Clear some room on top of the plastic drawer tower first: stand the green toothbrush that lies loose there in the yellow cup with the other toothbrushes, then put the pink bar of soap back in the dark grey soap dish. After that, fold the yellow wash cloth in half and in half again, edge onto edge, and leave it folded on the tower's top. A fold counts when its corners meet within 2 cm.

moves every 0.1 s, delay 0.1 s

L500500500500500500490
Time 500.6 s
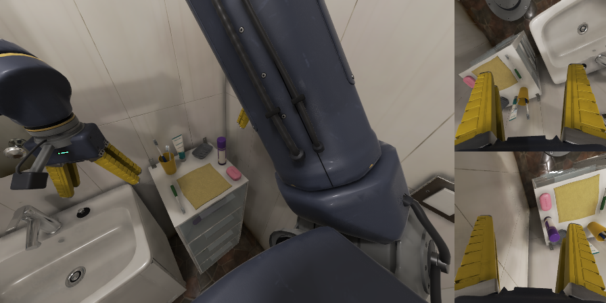C541 R529575375500600500403500475110e486470315 L425576306500600500403500475110e359521251

L502508505500499500500
L505521511500497500474
L508535519500495500500
L510546525500494500460
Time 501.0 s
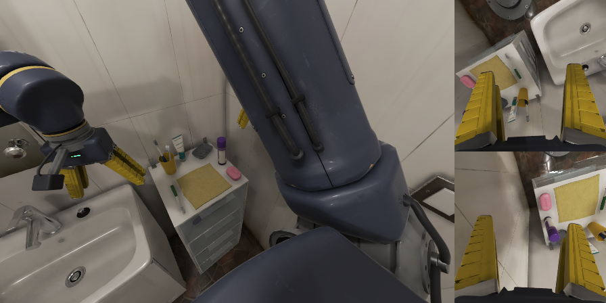C541 R529575375500600500403500475110e486470315 L426580308500600500404500473107e359524254

L512552529500494500469
L512554530501493500464
L512554530501493500500e515541527
L513554531501493500475e517542526
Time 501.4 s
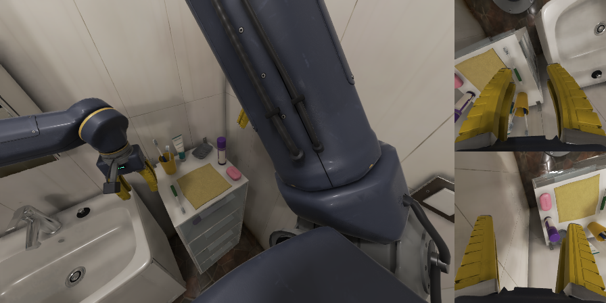C541 R529575374500600500403500475110e486470315 L432604321500600499407500462051e364538265

L513555531501493500500e519541524
L513554531501492500480e521540522
L512554530501492500500e523539521
L512553531501493501500e524538519
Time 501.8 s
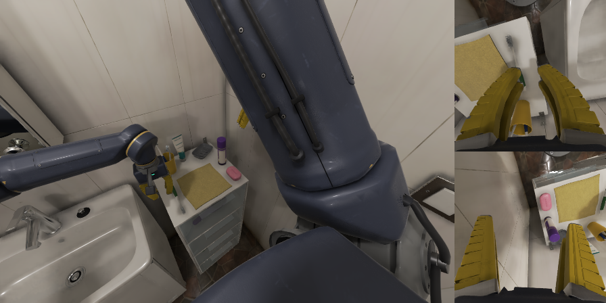C541 R529575375500600500403500475110e486470315 L437627335500600499412500452024e373555276

L511546527501494501500
L509534521502495500500
L505520514
L502508506501499500500
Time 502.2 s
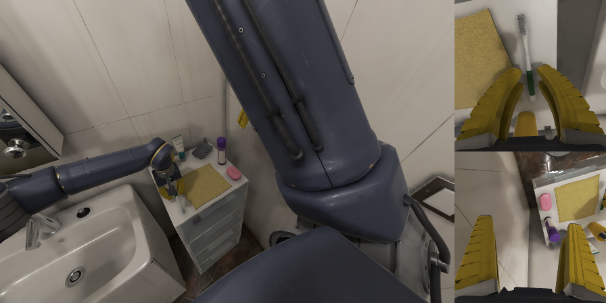C541 R529575374500600500403500475110e486470315 L442645345500600499416500445024e383569283

hold
hold
L499499500500500500496
L499501500
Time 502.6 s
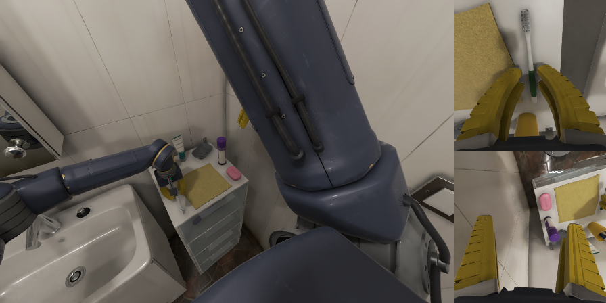C541 R529575375500600500403500475110e486470315 L442646346500600500416500445024e384570284

L500503499
L500505499501500500500
L499505499
L499505499
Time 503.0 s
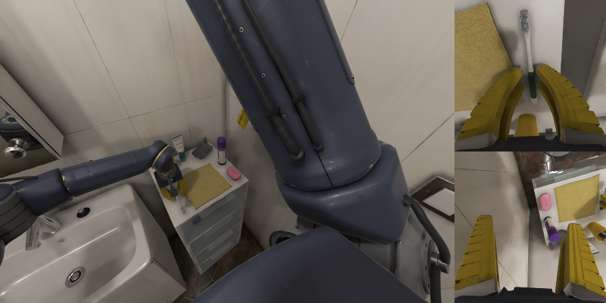C541 R529575375500600500403500475110e486470315 L442647345500600500416500445022e384571284

L500505500
L500505500
L500505500
L500505500
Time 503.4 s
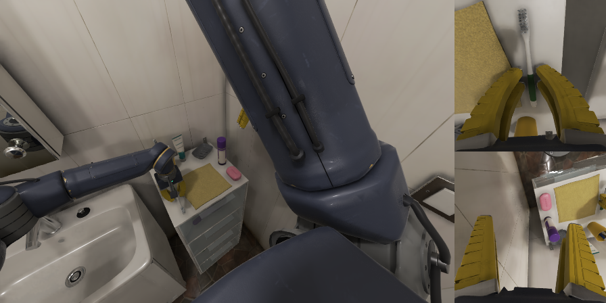C541 R529575375500600500403500475110e486470315 L442649345500600501416500445022e384572283

L501505500
L500505500
L500505500
L500506500
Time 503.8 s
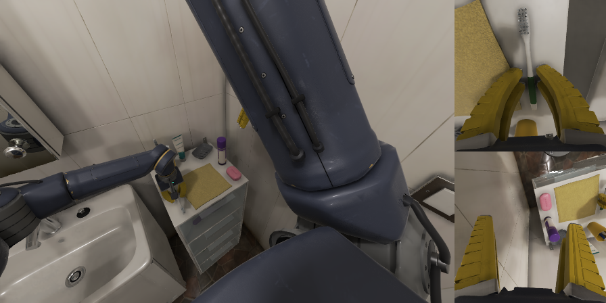C541 R529575375500600500403500475110e486470315 L442651345500600501416500445022e384574283

L500500500
hold
hold
hold
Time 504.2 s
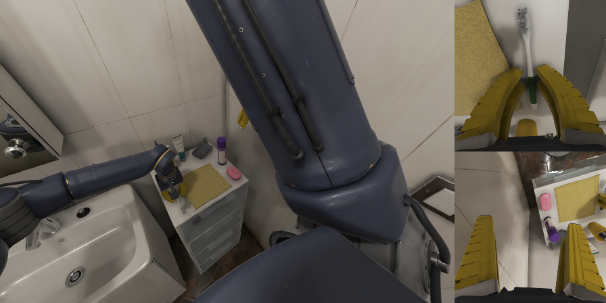C541 R529575375500600500403500475110e486470315 L442651345500600501416501445022e384574283

hold
hold
L500502499
L500504499500501500488
L500504499
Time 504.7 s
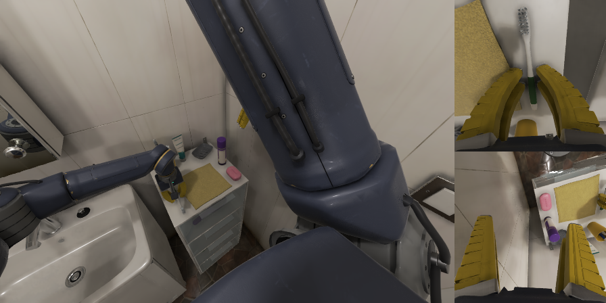C541 R529575375500600500403500475110e486470315 L442651345500600501416501445022e384574283

L500505499499500500500
hold
hold
L500505500
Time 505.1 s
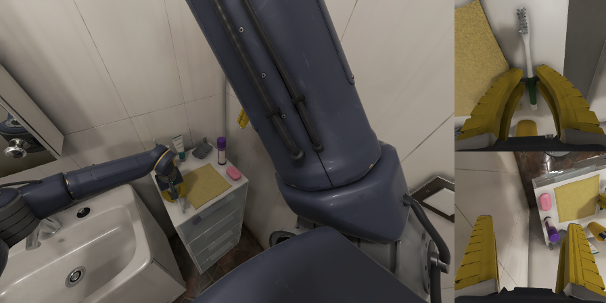C541 R529575375500600500403500475110e486470315 L442651345500600501416501445013e384574283

hold
hold
L499504499500500500497
hold
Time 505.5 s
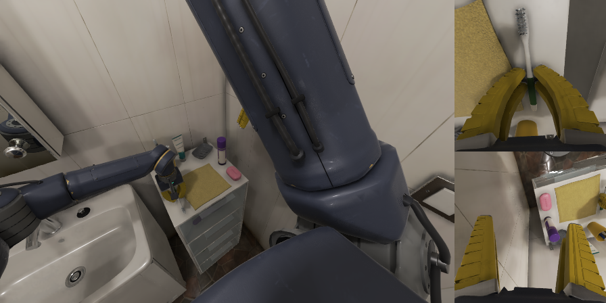C541 R529575375500600500403500475110e486470315 L442652345501600501416501445011e384574283

hold
L499490500
L499476501501497500500
L496464505505490498500
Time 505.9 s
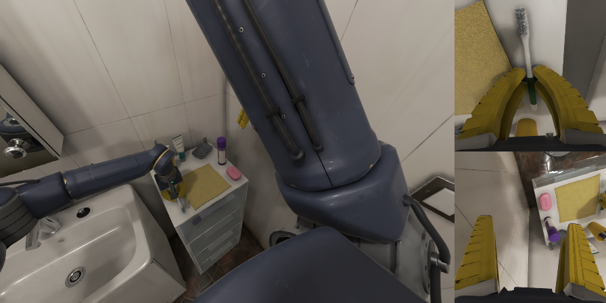C541 R529575375500600500403500475110e486470315 L442650345501600501416501445011e383573283

L492461507510484496500
L489466509512480495500e478499482
L490474509512478493500
L490480510512478491500
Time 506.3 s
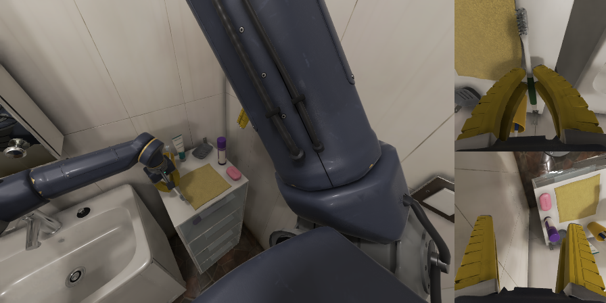C541 R529575375500600500403500475110e486470315 L438634348504599516433515427011e376568278

L489481510513478490500
L489480510513479489500
L489480510513480488500
L489480510513480487500
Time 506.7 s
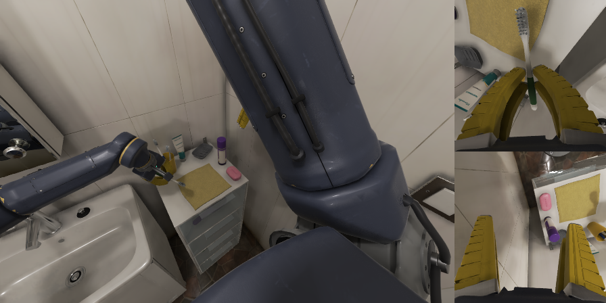C541 R529575375500600500403500475110e486470315 L434625353511592537463538415011e369574270

L488479511513481486500
L488477511513483484500
L488476512513485482500e494532477
L486475512513487481500e497534478
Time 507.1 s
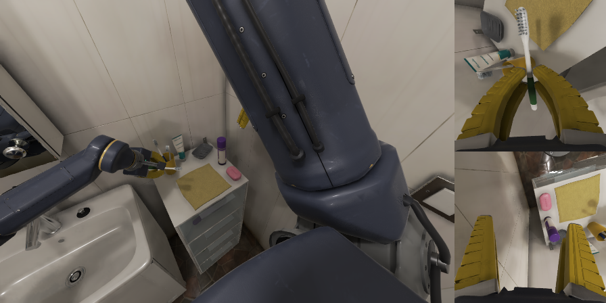C541 R529575374500600500403500475110e486470315 L428615357518580557497558419011e364583260

L486474513512489480500
L486473513511490478500
L488475513509492476500
L491480515508493475500
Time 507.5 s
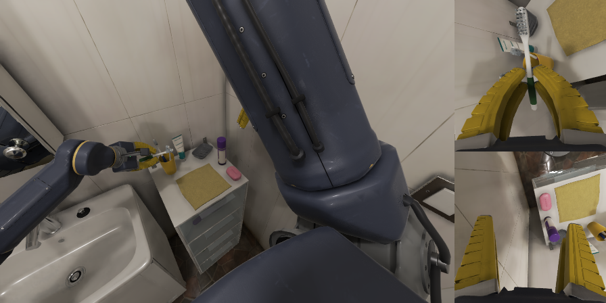C541 R529575375500600500403500475110e486470315 L423604363530563572529566431011e363596252

L493484516507493474500
L497489516506493474500
L500493517505492475500
L502497517504491475500
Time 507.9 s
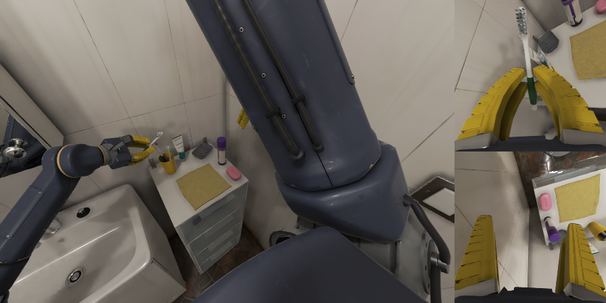C541 R529575375500600500403500475110e486470315 L420597369542542580560554441011e369609249

L504498518505491475500e536539504
L504500517505490476500e542540504
L505501517504488476500e545538505
L505502517504487476500
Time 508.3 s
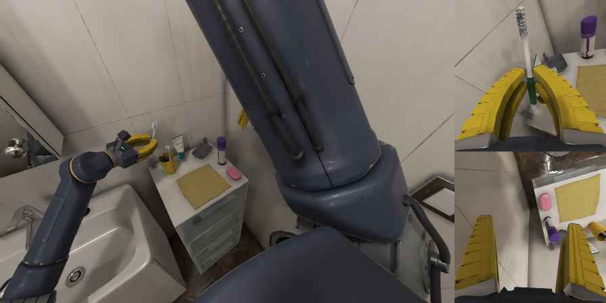C541 R529575374500600500403500475110e486470315 L421597377541522588583531453011e383625250

L505502516504487478500
L504502513504488481500
L503501509503491485500
L501501505501495492500
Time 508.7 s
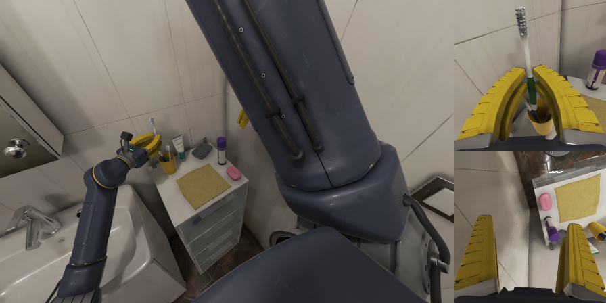C541 R529575375500600500403500475110e486470315 L422598383530506595595504470011e403638253

hold
L501500500500499500500
hold
hold
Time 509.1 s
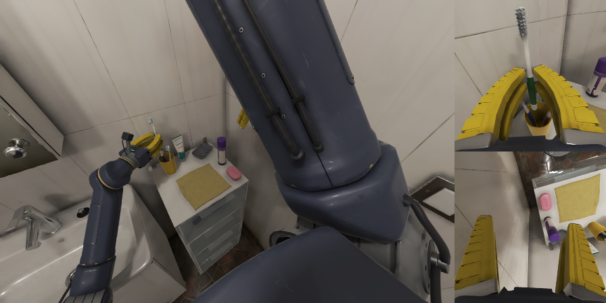C541 R529575375500600500403500475110e486470315 L423598384527505596596500473011e409640253

hold
Le486495497
Le473490495
L499499500e468486494
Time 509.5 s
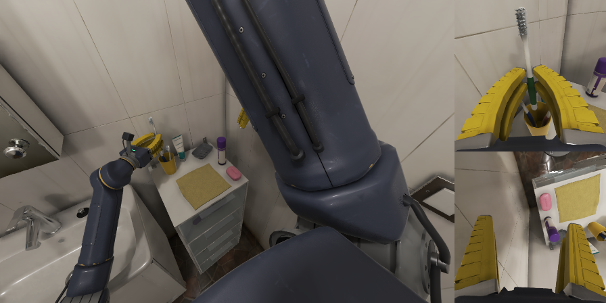C541 R529575375500600500403500475110e486470315 L423598384527505596596500473011e407640253

Le469485495
Le470484495
Le475486496
hold
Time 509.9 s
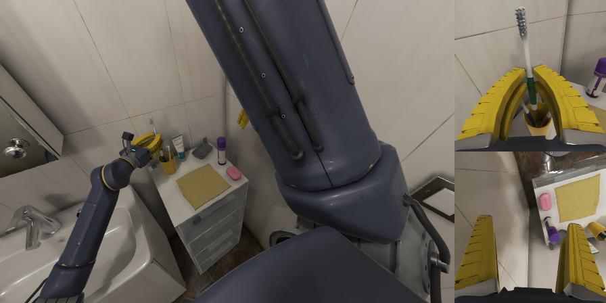C541 R529575375500600500403500475110e486470315 L423598384527505596596500473011e394633251

hold
hold
hold
L498511497501501500500
L497522494
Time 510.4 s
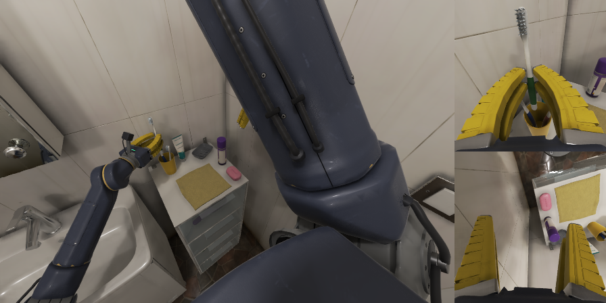C541 R529575375500600500403500475110e486470315 L423598384527505596596500473011e391632250

L498529494
L500529498
L500530500501500500500
L499530500
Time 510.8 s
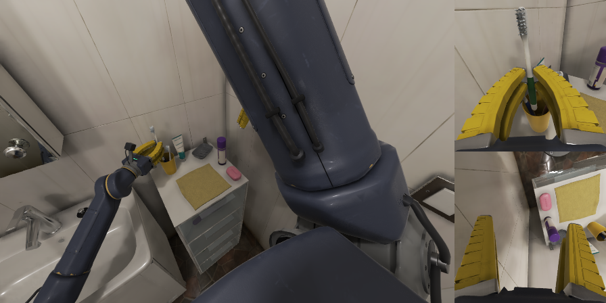C541 R529575375500600500403500475110e486470315 L422608382528504596596500472011e391635245

L500528500
L501525500e499502495
L500515500e498500497
Le499500499
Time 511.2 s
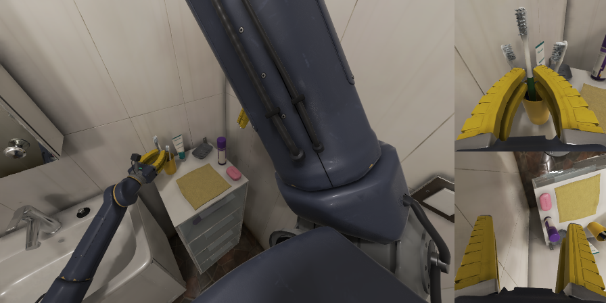C541 R529575374500600500403500475110e486470315 L422619382528503596596500472011e392637242

hold
hold
R495512500500498500496 L500500500500500500510
R490526501500496500488
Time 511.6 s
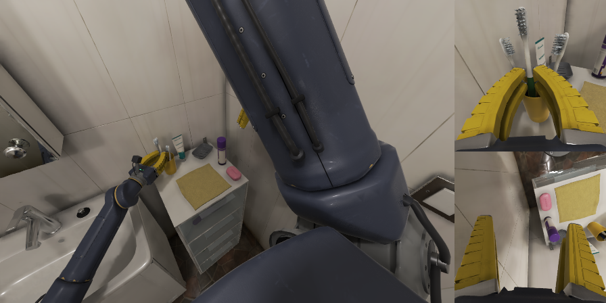C541 R528575375500600500403500474110e486470315 L422621382528503596596500472011e392637242

R484541502500493500500e493515518
R481549502500492500482e494519522 L500499498
R480553502500491500500e492522524 L497497488
R479554502501491500492e492525525 L493495477499500500500
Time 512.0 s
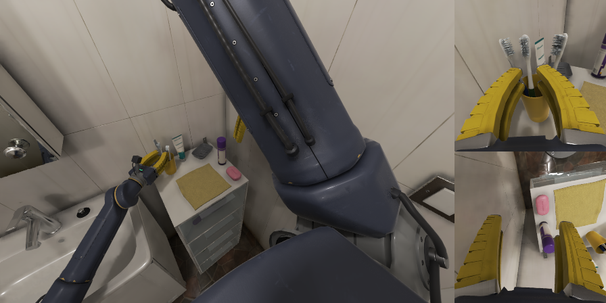C541 R521594375500600499407500464091e483477322 L422621381528503596596500472022e392638241

R479554502501491501500 L491494467498501500500
R480554502500491501496e483537523 L492492461497504500500
R481554503500491500500e473547519 L491492458494509502500
R482551502501491500500e474547515 L492492456491514503500
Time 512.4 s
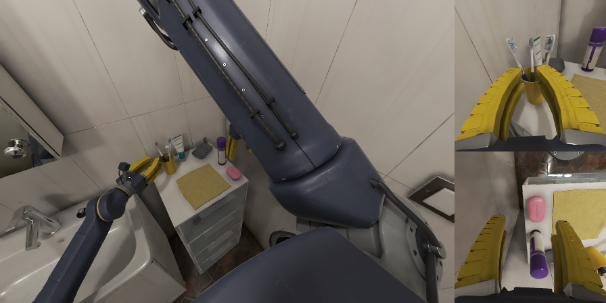C541 R513617376500600499412500452081e478490333 L418618366531507595595500469022e386639230

R487541501501493500500e483536512 L493492457489518505500
R492529501501495500500e488527507 L495494458487521507500e441437482
R495515501e492516503 L494494459486523508500e455442487
R498505501e497506501 L495493459486524509500
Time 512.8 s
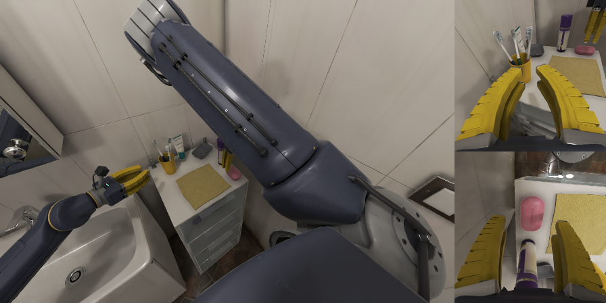C541 R508634377501600500417500444081e469507338 L416616348552525581584500446022e362618220

L496493459487524511500
L496493460489524511500
L495494466491521510500
L496495474493516508500
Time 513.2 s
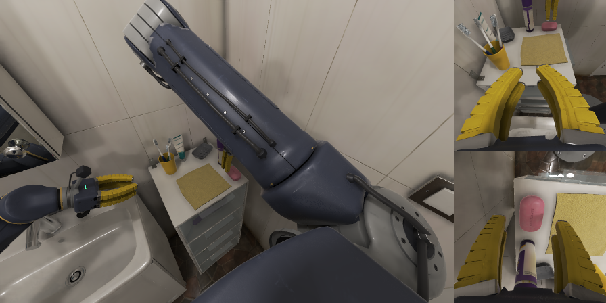C541 R508634377500600500417500444081e468508338 L413613331569546555562500422022e350599216

R500500500 L498497486496509505500
hold
L500500500499501500500
L500500500
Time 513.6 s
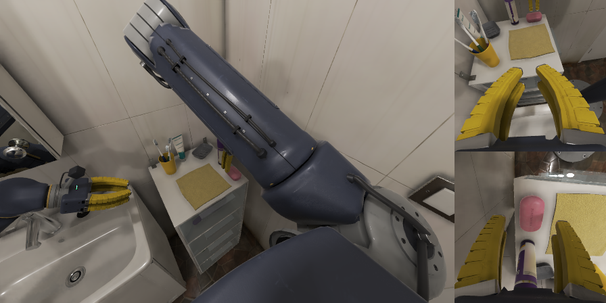C541 R508634377500600500417500444081e468508338 L413612326572553545553500415022e347592217

R500501500500500500497
R500508500500500501497
R500518500500499501500e495518506
R500524500
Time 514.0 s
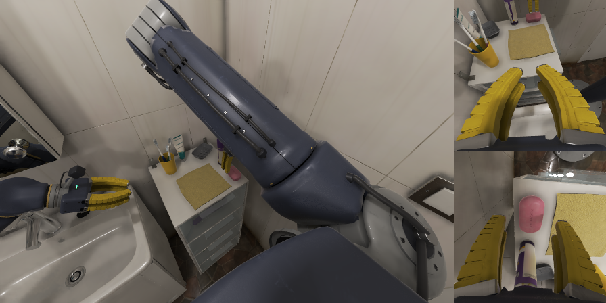C541 R508636377500600500417500444081e469509339 L413612326572553545553500415022e347592217

R499525499
R500522499500500500496e493524504
R501519500e488526500
R500511500e491518498
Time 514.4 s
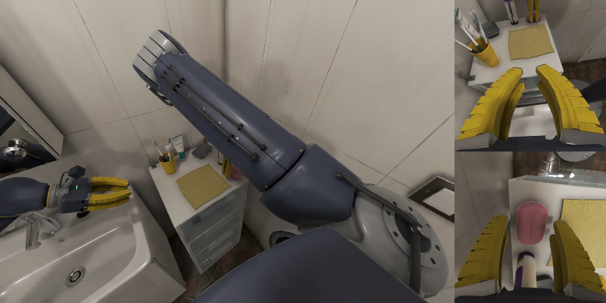C541 R508646377500600500418499443075e466519342 L413612326572553545553500415022e347592217

R500504500
R500500500
R500500500500500500474
hold
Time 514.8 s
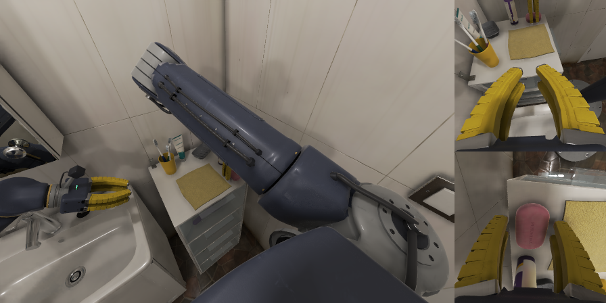C541 R507648377500600500418499443075e463524342 L413612326572553545553500415022e347592217

hold
hold
hold
hold
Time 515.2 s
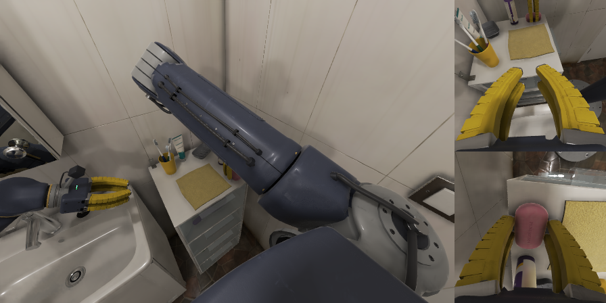C541 R508648377500600500418499443053e463524342 L413612326572553545553500415022e347592217

R492492497500492500500
R483484494501484500500
R476477492501479499500
R474474492501477499500e489475473
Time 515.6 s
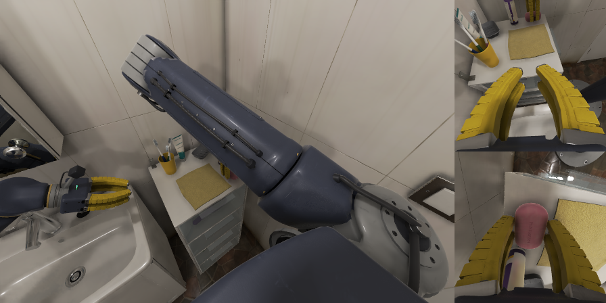C541 R503644375500600501427500431053e461521338 L413612326572553545553500415022e347592217

R473475494500475499500e493475475
R472478498500474500500e495479478
R471482504500475500500e496485482
R471486508501475500500e497488487
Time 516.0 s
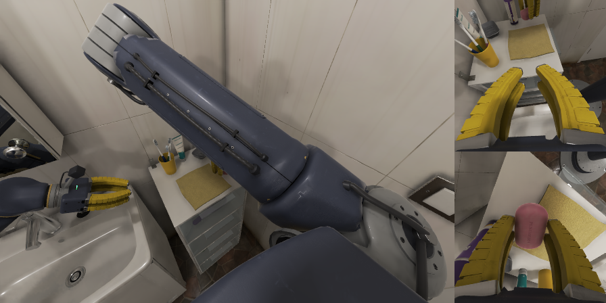C541 R491634373500600502458502409053e457511327 L413612326572553545553500415022e347592217

R472489514501475500500
R472493519501475500500
R471496523501475501500
R471498526501475501500
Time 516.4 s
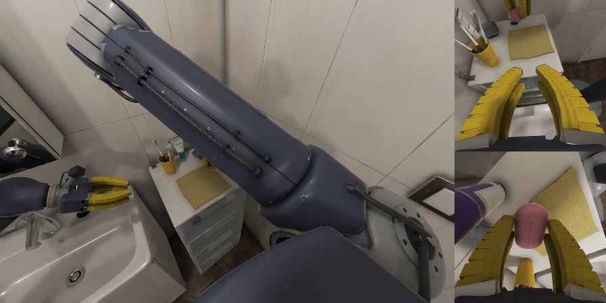C541 R479630380500600503494503400053e456508323 L413612326572553545553500415022e347592217

R472498528501475501500e506504512
R473499528501475501500
R476500529501475501500
R481501530501475501500
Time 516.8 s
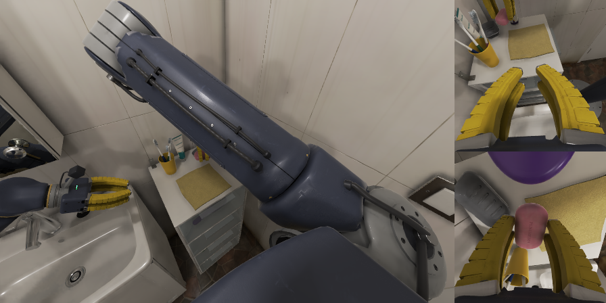C541 R467629392498600503531503405053e458511327 L413612326572553545553500415022e347592217

R487502532501475501500
R492503534502475501500e512513523
R497504535502475501500e510519522
R501505536501476501500e509523522
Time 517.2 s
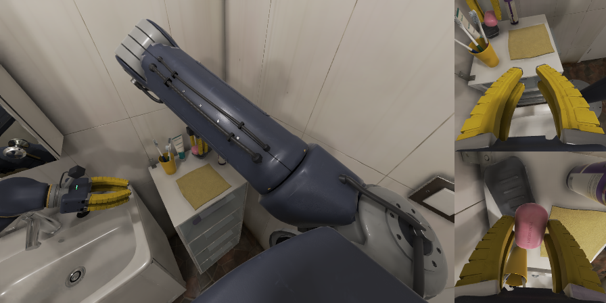C541 R462630404497600503561504421053e462516336 L413612326572553545553500415022e347592217

R504505531501479501500e508522520
R505504525501484501500e507518515
R503502514501491501500e504510508 L500500500
hold
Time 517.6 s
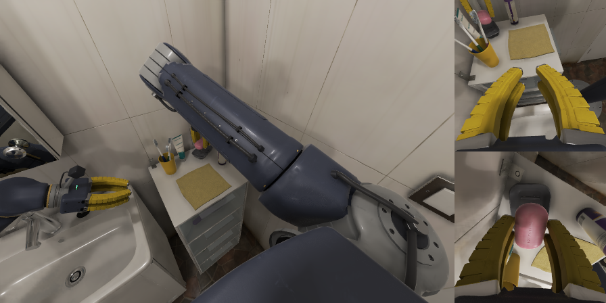C541 R463632417495600502582505443053e466525345 L413612326572553545553500415022e347592217

hold
hold
hold
hold
R499510500e496512501
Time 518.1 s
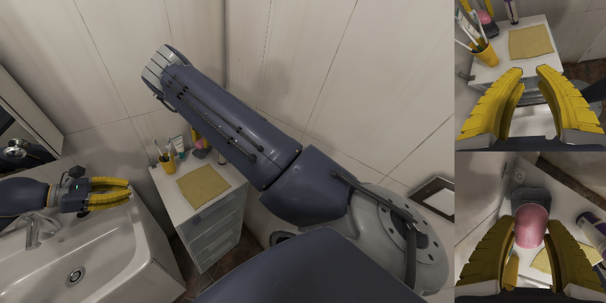C541 R463632418494600503584506445053e466526345 L413612326572553545553500415022e347592217

R498520501e493523501
R499523501499501500500e492527500
R500519501e492525499
R500517501e492523497
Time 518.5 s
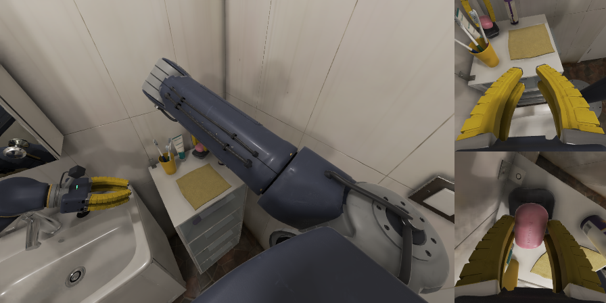C541 R463638419494600502583506445053e464533345 L413612326572553545553500415022e347592217

R500515500e493521496
R500509500e495512497
hold
hold
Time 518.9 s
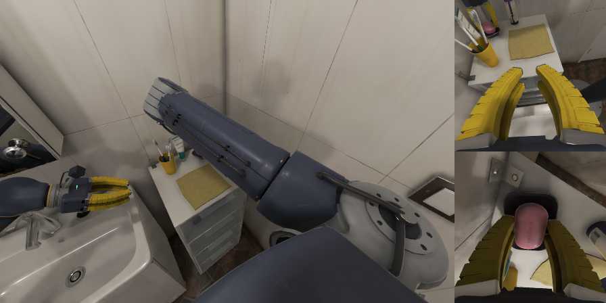C541 R463645419494600501583505445053e461541344 L413612326572553545553500415022e347592217

hold
R500501500500500500515
hold
hold
hold
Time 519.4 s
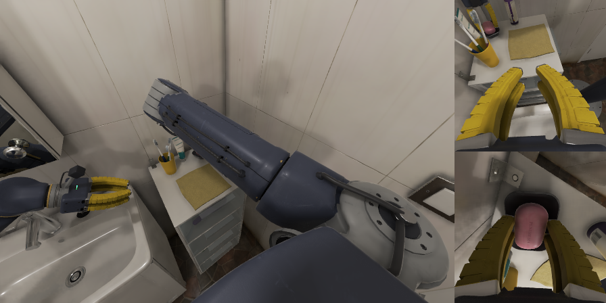C541 R463645419495600502583505445053e461542344 L413612326572553545553500415022e347592217

hold
hold
R500493499
R501481499
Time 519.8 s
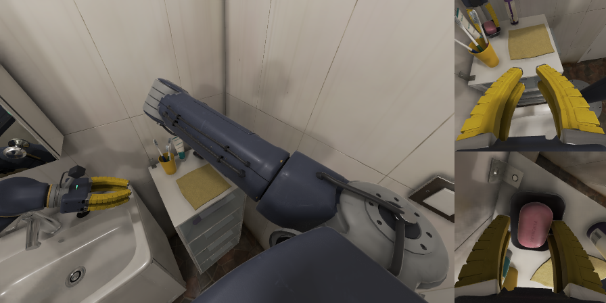C541 R463645419494600502583506445068e461542344 L413612326572553545553500415022e347592217

R502466498500502501500
R504454496499505501500
R504447493498508500500 L507500504498500502500
R505445491497510500500e501463488 L519501510496500506500
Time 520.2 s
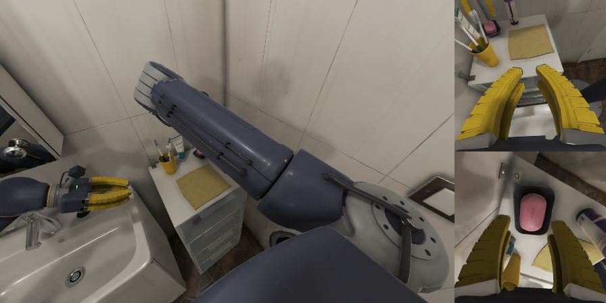C541 R464629418493600502580506441068e460532341 L413612326572553545553499415022e347592217

R508446488496512501500e504461487 L534502518493499509503
R515447484496513502500 L545504526490498513500
R524456478496514502505 L549508532489498515507
R534469473496514501500 L547513536489498516500
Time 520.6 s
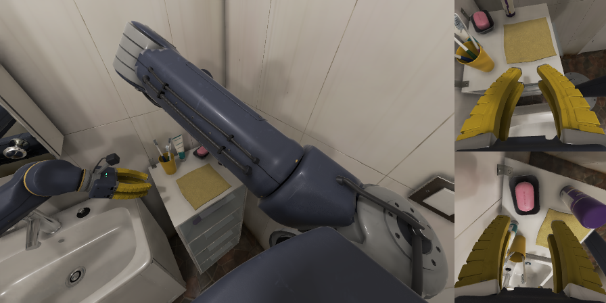C541 R469606412491600499568505427068e461516335 L428614335562568538554498416030e350586233

R542483469496514501510 L543518539489498517500
R546493467496513502500e509476493 L539522542489498517500
R548500466496512502508e512479498 L536525543489498516505
R548502466496512502500e513482501 L533527544490498517500
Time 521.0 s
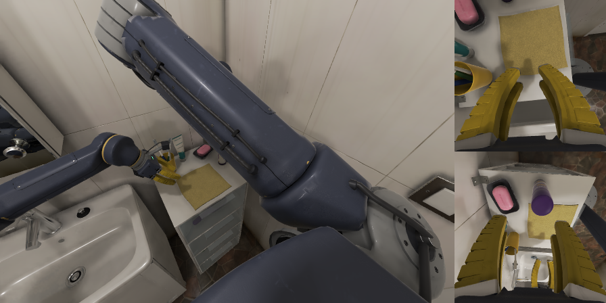C541 R487600398488599497552503415081e463504329 L446622352543586526557497418035e365575265

R546502467497511501504e514484503 L527527545490498517500
R544502470497510501500 L521526545491498515500
R539502473497509501500 L514524542492498514500
R531502478498508501500 L508521535494499512500
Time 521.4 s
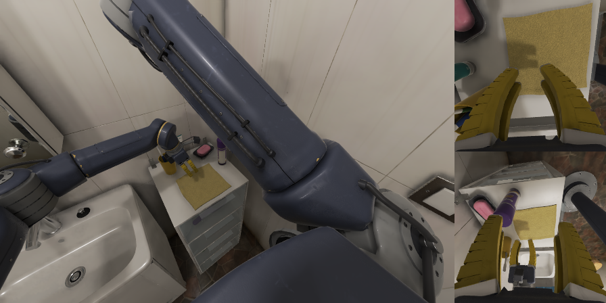C541 R506600385484599495538502407088e469497330 L457634371521597513559498420036e392567290

R522501485498505501500 L504515525496499508500
R511500492499502500500 L500508513
L499503504500500501500
hold
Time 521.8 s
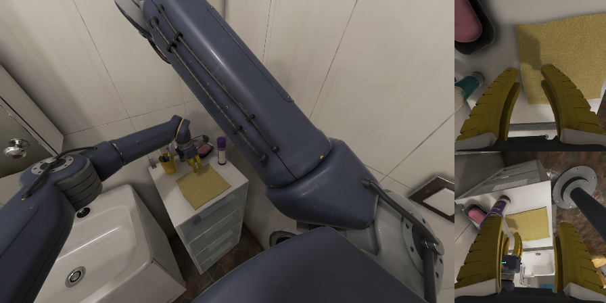C541 R513601379483598495531501405088e473494332 L459639380512599508561499420036e413566300

hold
hold
L498512501497499498500
L497524503494498495500
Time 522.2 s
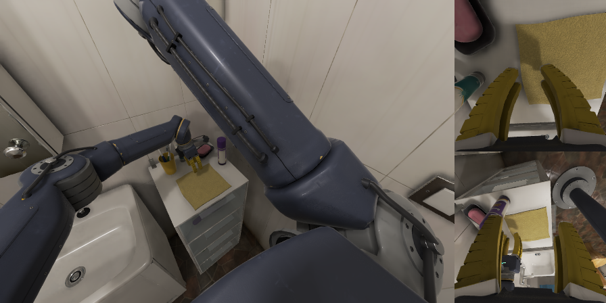C541 R513601379483598495532501405088e473494332 L459639380512599508560499420036e413566300

L498527503495498496500
L500523501498499498492
L500514500
L500506501500500500484
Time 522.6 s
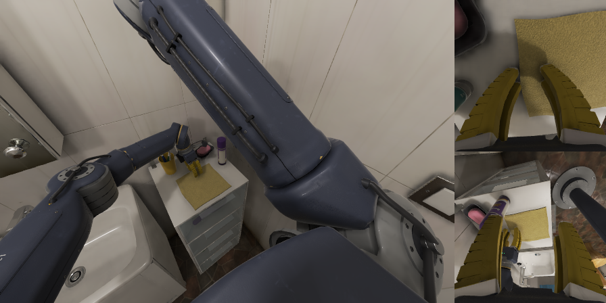C541 R513601379483598495532500405088e473494332 L458649381516599502562491422036e418573300

hold
L501502500500500500490
L500502500
L500502500500500500492
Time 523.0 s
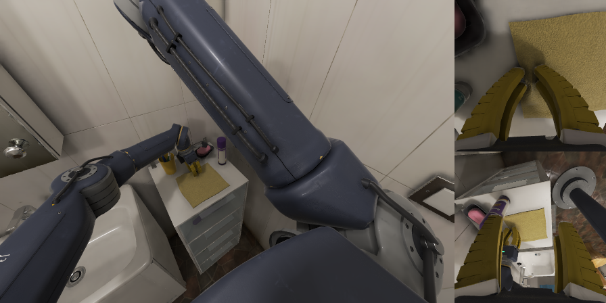C541 R513601379483598495532500405088e473494332 L458650381516599502562491422015e419574301

L500502499
L500502499
L500502500
L500501500501500501500
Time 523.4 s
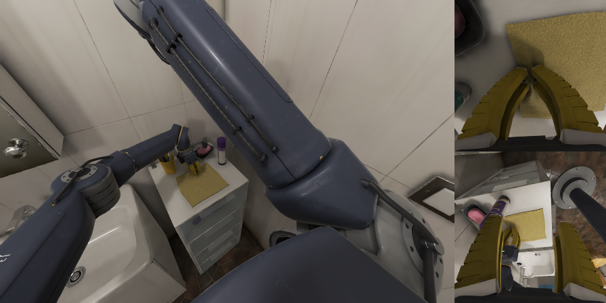C541 R513601379483598495532500405088e473494332 L458651381516599502562492422007e419574300

L502495498506500505500
L504487496511500509500
L505479493517500513500
L508475491520499515500e477474495
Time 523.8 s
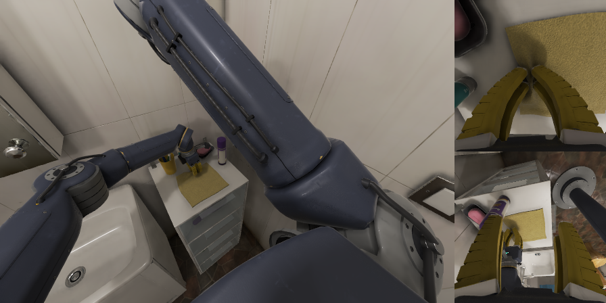C541 R513601379483598495532500405088e473494332 L459647380506599513562507422007e414571299

L512475486519499515500e486473497
L515477483517499513500
L517481480513499511500
L519486477510499509500
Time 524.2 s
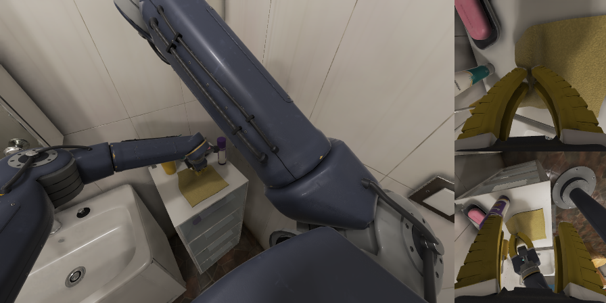C541 R513601379483598495532500405088e473494332 L464637373486590540558541429007e407560298

L521494476508499507500
L520502476506498505500
L518511478503499503500
L516517481501499502500
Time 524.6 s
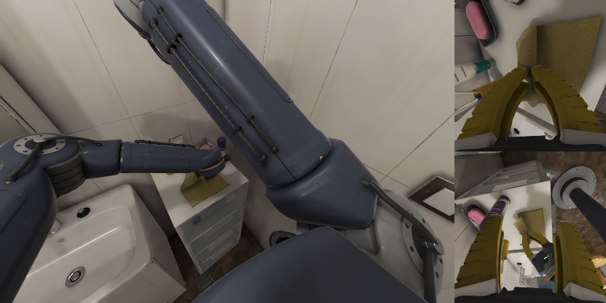C541 R513601379483598495532500405088e473494332 L473635363477583550555554436007e413553300

L512520485499499500500
L509520488498499499500
L507519491497500498500
L507518493497500498500
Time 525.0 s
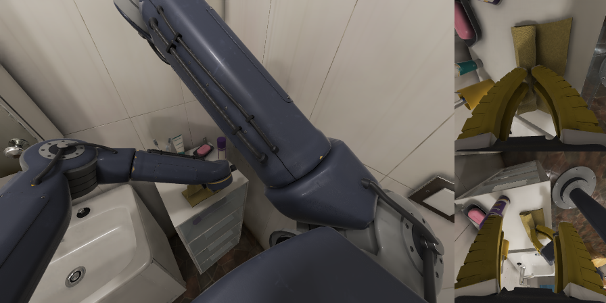C541 R513601379483598495532500405088e473494332 L478644357476584549555553436007e417557302

L503511496
hold
L500500500
hold
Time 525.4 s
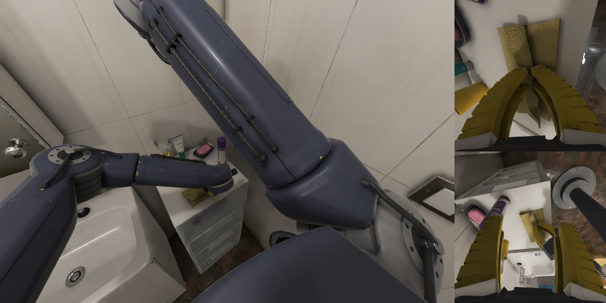C541 R513601379483598495532500405088e473494332 L479647355478585547556551435007e418561302

L500500500
hold
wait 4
L502500496500502499500
L504500492500505499500
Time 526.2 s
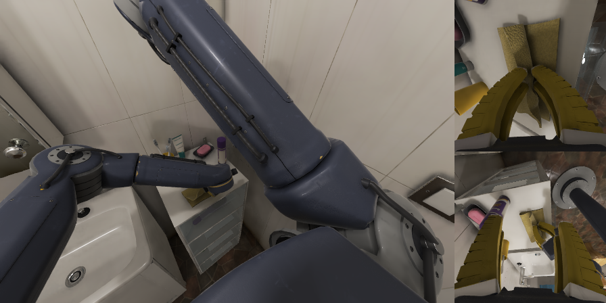C541 R513601379483598495532500405088e473494332 L479647355478585547556551435007e418561302

L503500493
hold
hold
hold
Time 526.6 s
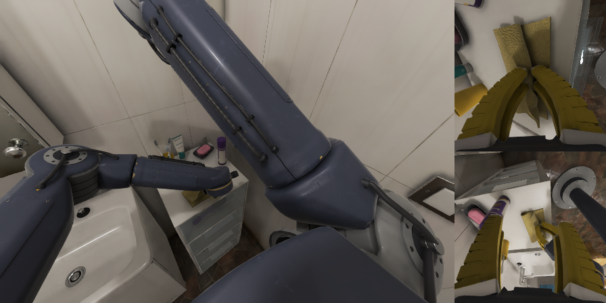C541 R513601379483598495532500405088e473494332 L480647353480586548554550432007e417561301

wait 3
L501498499500500500515
L502496498500500500533
L503494496
L505494493
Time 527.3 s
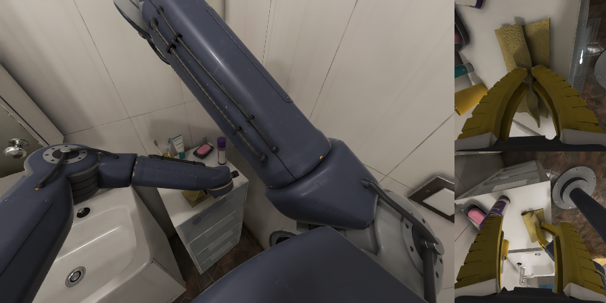C541 R513601379483598495532500405088e473494332 L481646352480586548554550432012e417560302

L509494489499501501500
L512494486498503502509
L510488489494510504500
L504483493489516506500
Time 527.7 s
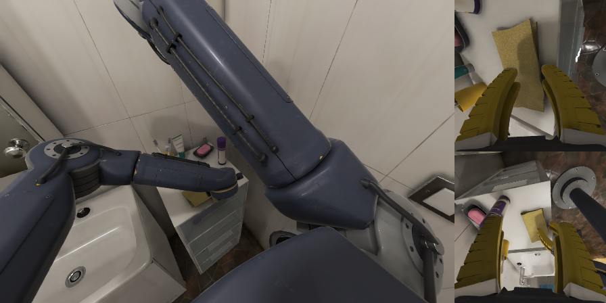C541 R513601379483598495532500405088e473494332 L484644348481586547550550429041e419557302

L499482496486521507500
L496485497485524506500e491481497
L491490498486525505500e487486495
L485495499487525505500e485489495
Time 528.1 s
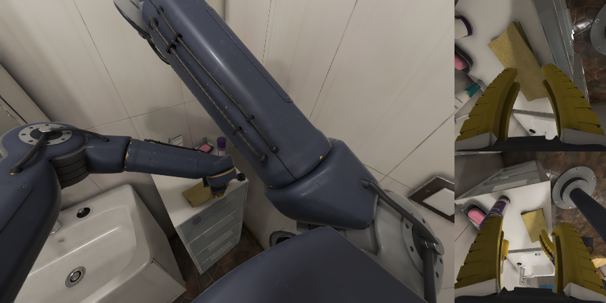C541 R513601379483598495532500405088e473494332 L484636346485593535519537409041e418548302

L482500499488526505500
L480502499488526504500
L479504499488527502500
L479504500489527501503
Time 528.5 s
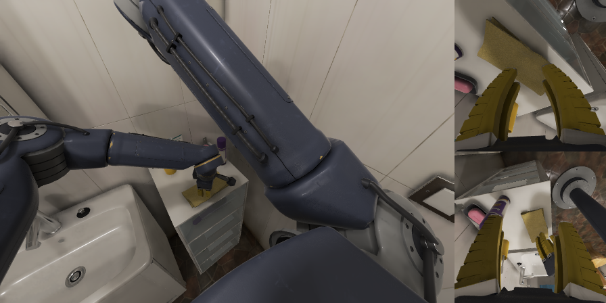C541 R513601379483598495532500405088e473494332 L477636345489596524485522404041e412543299

L479504499489527501500
L479503499490527501500
L479503499490528499500
L479503499491526498500
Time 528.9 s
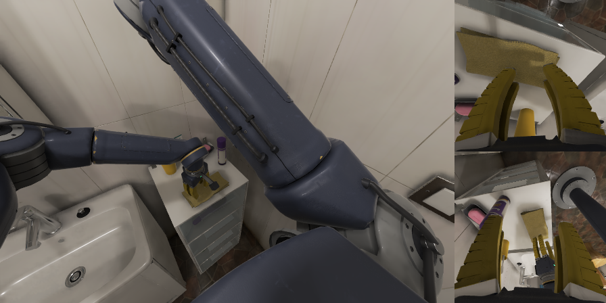C541 R513601379483598495532500405088e473494332 L467638345495599510443506418045e405542297

L483503499492522498500
L487502500494517499500
L493501500497510499500
hold
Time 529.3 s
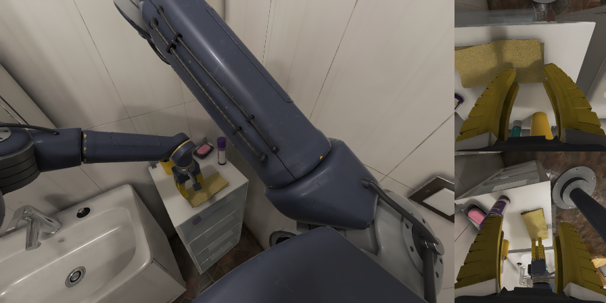C541 R513601379483598495532500405088e473494332 L461639345500600501423500436045e401543295

hold
hold
L499512498504499496500
L497524496507499492500
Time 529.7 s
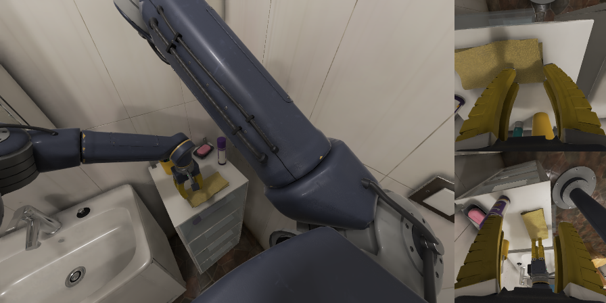C541 R513601379483598495532500405088e473494332 L460639345501600501421501439045e400543295

L496527496506500493500
L499522499503500497491
L501513500501500499500
L500505500500500500490
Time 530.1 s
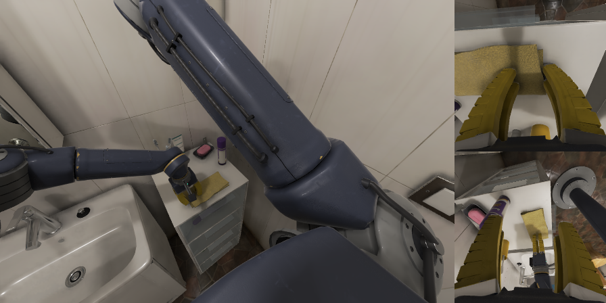C541 R513601379483598495532500405088e473494332 L459650344508599507422511439045e393552291

L499503500
L500503500
L500503500500500499490
L500503499500500499490
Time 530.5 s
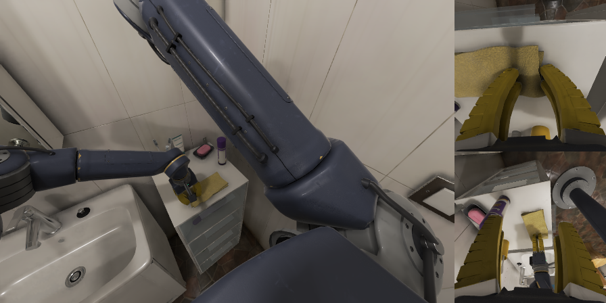C541 R513601379483598495532500405088e473494332 L459650344508599508422511439033e394553292

L500503499500499500490
L500503499500499500490
L500503500500500500490
L500503500499500500490
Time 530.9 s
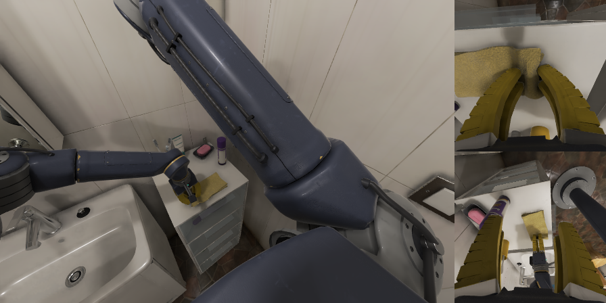C541 R513601379483598495532500405088e473494332 L459650344509599508422512438026e393553291

hold
L498502498500500500490
L492499493500500500490
L485496488499500501495
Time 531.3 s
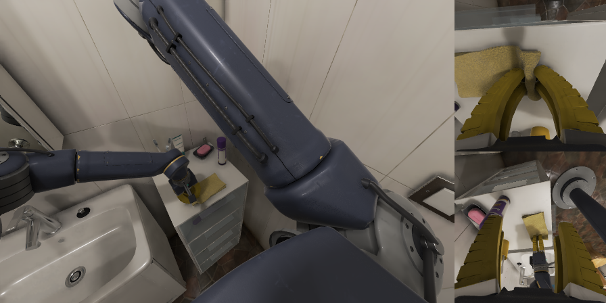C541 R513601379483598495532500405088e473494332 L459651343509599508422512438010e393553291

L477495482
L471497477500500500500e471496480
L468499475
L468500474
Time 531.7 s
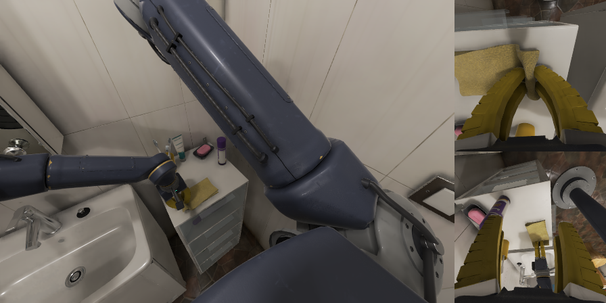C541 R513601379483598495532500405088e473494332 L450649337509599508422512438009e384551285

L469500475
L469500475
L473500478
L479499483
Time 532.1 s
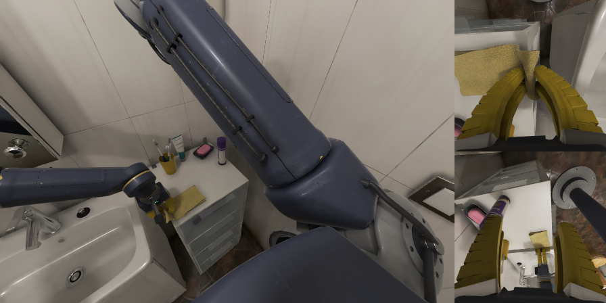C541 R513601379483598495532500405088e473494332 L435649324509599508422512438009e371549275

L489499491
L496500497
hold
hold
L504489504495500506500
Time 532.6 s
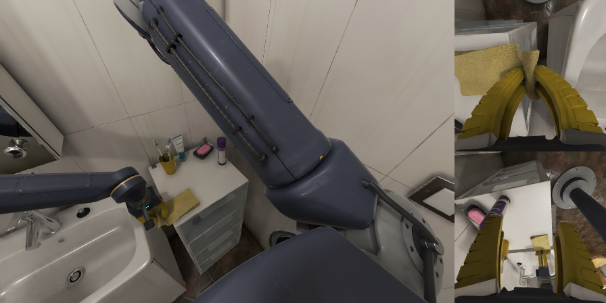C541 R513601379483598495532500405088e473494332 L431649321509599508422512438009e367548270

L509478508490501512500
L515473513487501515500
L518475515486500516500
L523481518487500517500
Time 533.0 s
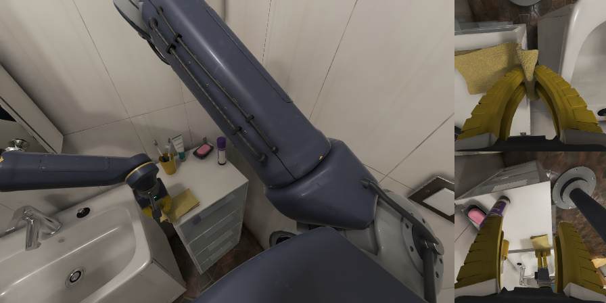C541 R513601379483598495532500405088e472494332 L433643323498600499421498438009e379538280

L527488521488500516500
L527499521490500513500e564506533
L525509520492500510500e551523526
L521516516495500507500e535532518
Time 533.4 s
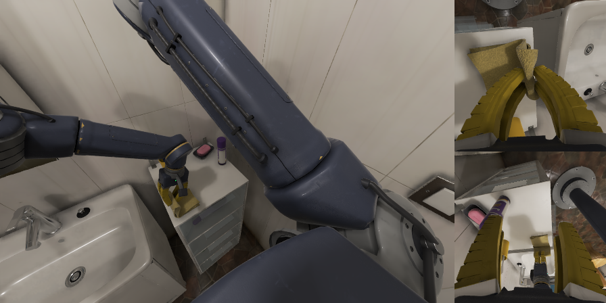C541 R513601379483598495532500405088e473494332 L445636332474594479426466442009e407533296

L517519513497500504500e523532512
L512520510499500502500e513531507
L509519507e507528504
L504512503e502517501
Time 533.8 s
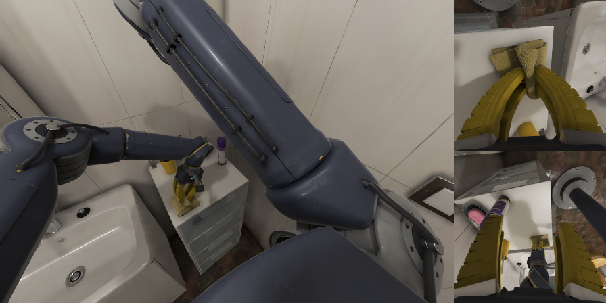C541 R513601379483598495532500405088e473494332 L453644338467590473429457444009e419547302

L502504501
hold
hold
L502501502
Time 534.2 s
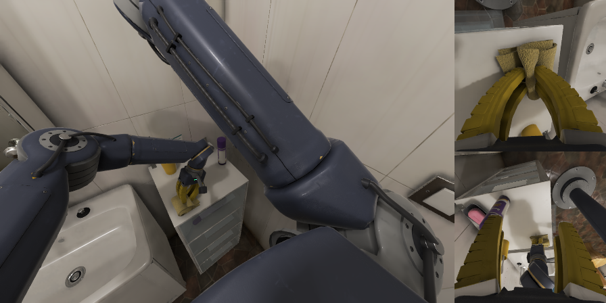C541 R513601379483598495532500405088e473494332 L454647339467590473429457444009e419551302

L505500504500500500513e503506501
L505498504e501507501
L503496502500500500537e500504500
L504495503e503501501
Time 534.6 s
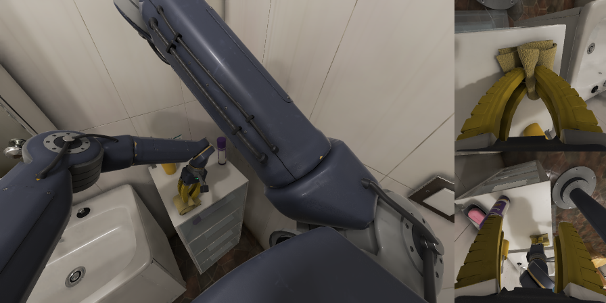C541 R513601379483598495532500405088e473494332 L455647340467591473429458444009e420553303

L507495506
L511496509
L514495512501500500508e514504503
L514485511504500496500e499498500
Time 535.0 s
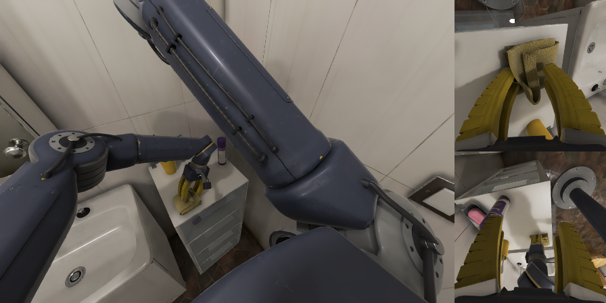C541 R513601379483598495532500405088e473494332 L458645342467591473429458444045e423553303

L510474507507500491500e478488494
L499465500510500487500
L492462495512500485500
L488467491511500486500
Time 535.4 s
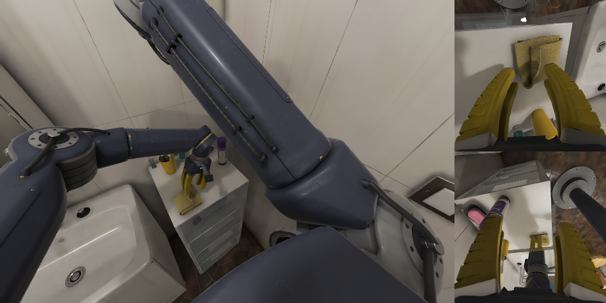C541 R513601379483598495532500405088e473494332 L462635346477596482425471441048e416549301

L489475491508500489500
L493487494504500494500
L497496498501500498500
hold
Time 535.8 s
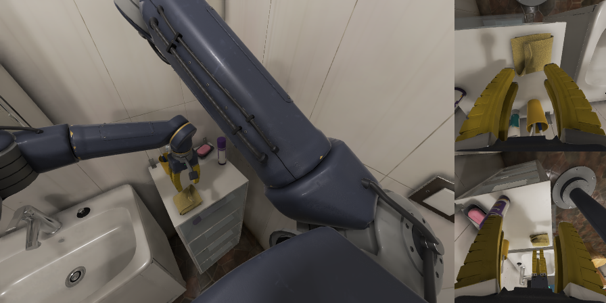C541 R513601379483598495532500405088e473494332 L458624343493600495422491438048e397545293

hold
L499510496501501499500
L499520492502501497500
L498527490502501496500
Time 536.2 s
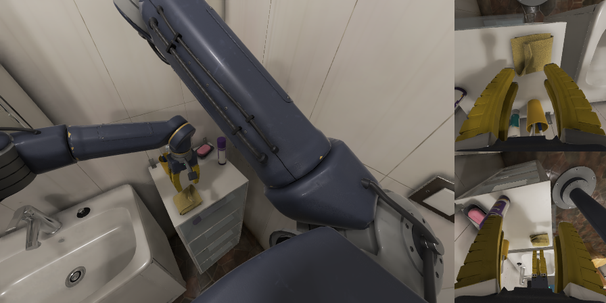C541 R513601379483598495532500405088e473494332 L458625342493600495421492439048e396546293

L498529490502502496500e485527492
L498526491503502497500e487525492
L498521492502501497500
L499512495
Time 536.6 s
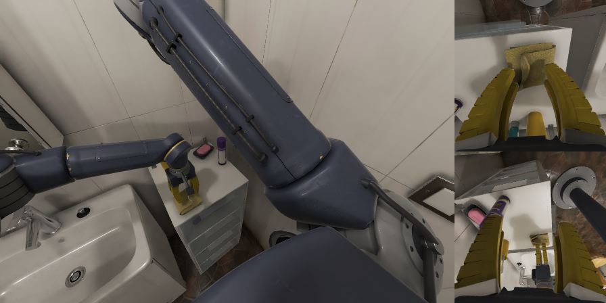C541 R513601379483598495532500405088e473494332 L457637338499600499420498441048e390557289

hold
hold
hold
L506506507
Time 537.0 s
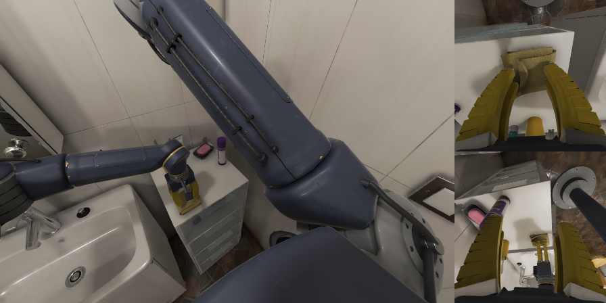C541 R513601379483598495532500405088e473494332 L457640337500600500419500441048e388559288

L512512513501500500500
L515511513
L513505511
L513502510
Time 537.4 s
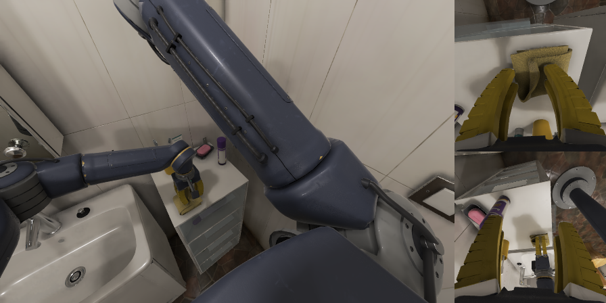C541 R513601379483598495532500405088e473494332 L462644341500600500419500441048e393562291

L513501510
L513502509
L512503509
L511504508
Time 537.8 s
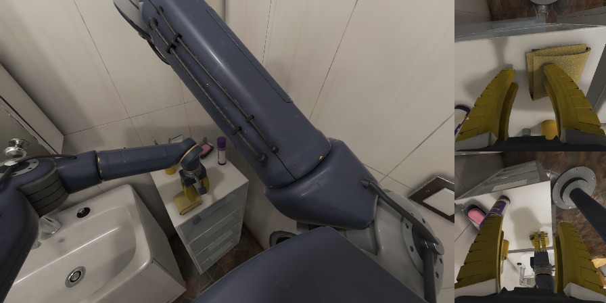C541 R513601379483598495532500405088e473494332 L467644345500600500419500441048e400563295

L510502507
L506493504
L500481501
L493473498e491483497
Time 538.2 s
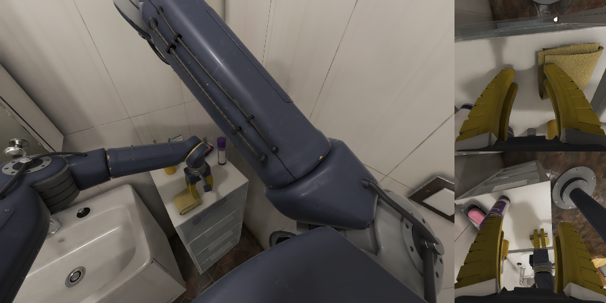C541 R513601379483598495532500405088e473494332 L470644348500600500419500441048e404563297

L487471495e486482494
L482471493e482480491
L479473491e480480490
L480478492e482483490
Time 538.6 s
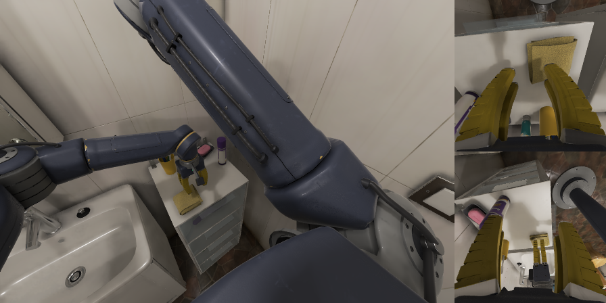C541 R513601379483598495532500405088e473494332 L464631345500600501419501441048e398555294

L484484494e487488492
L492492497e494494496
L497497499e499498499
Le501500501
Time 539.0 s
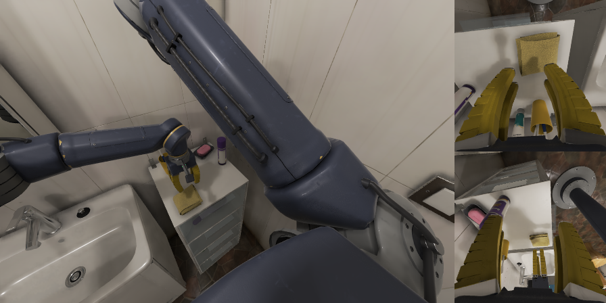C541 R513601379483598495532500405088e473494332 L459625343500600501419501441048e392549291

hold
hold
hold
hold
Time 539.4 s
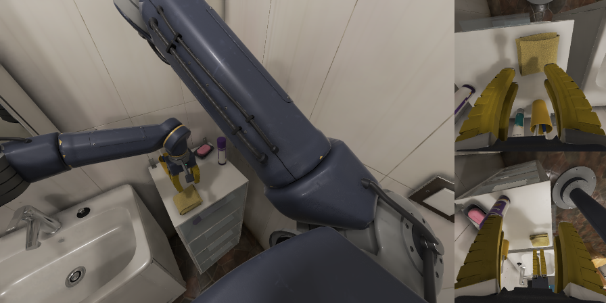C541 R513601379483598495532500405088e473494332 L459625343500600500419500441048e392549291

hold
hold
hold
hold
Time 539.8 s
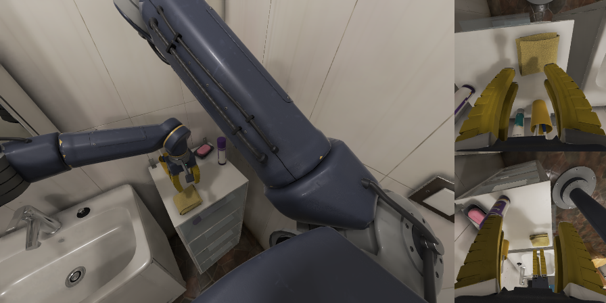C541 R513601379483598495532500405088e473494332 L459625343500600500419500441048e392549291

done
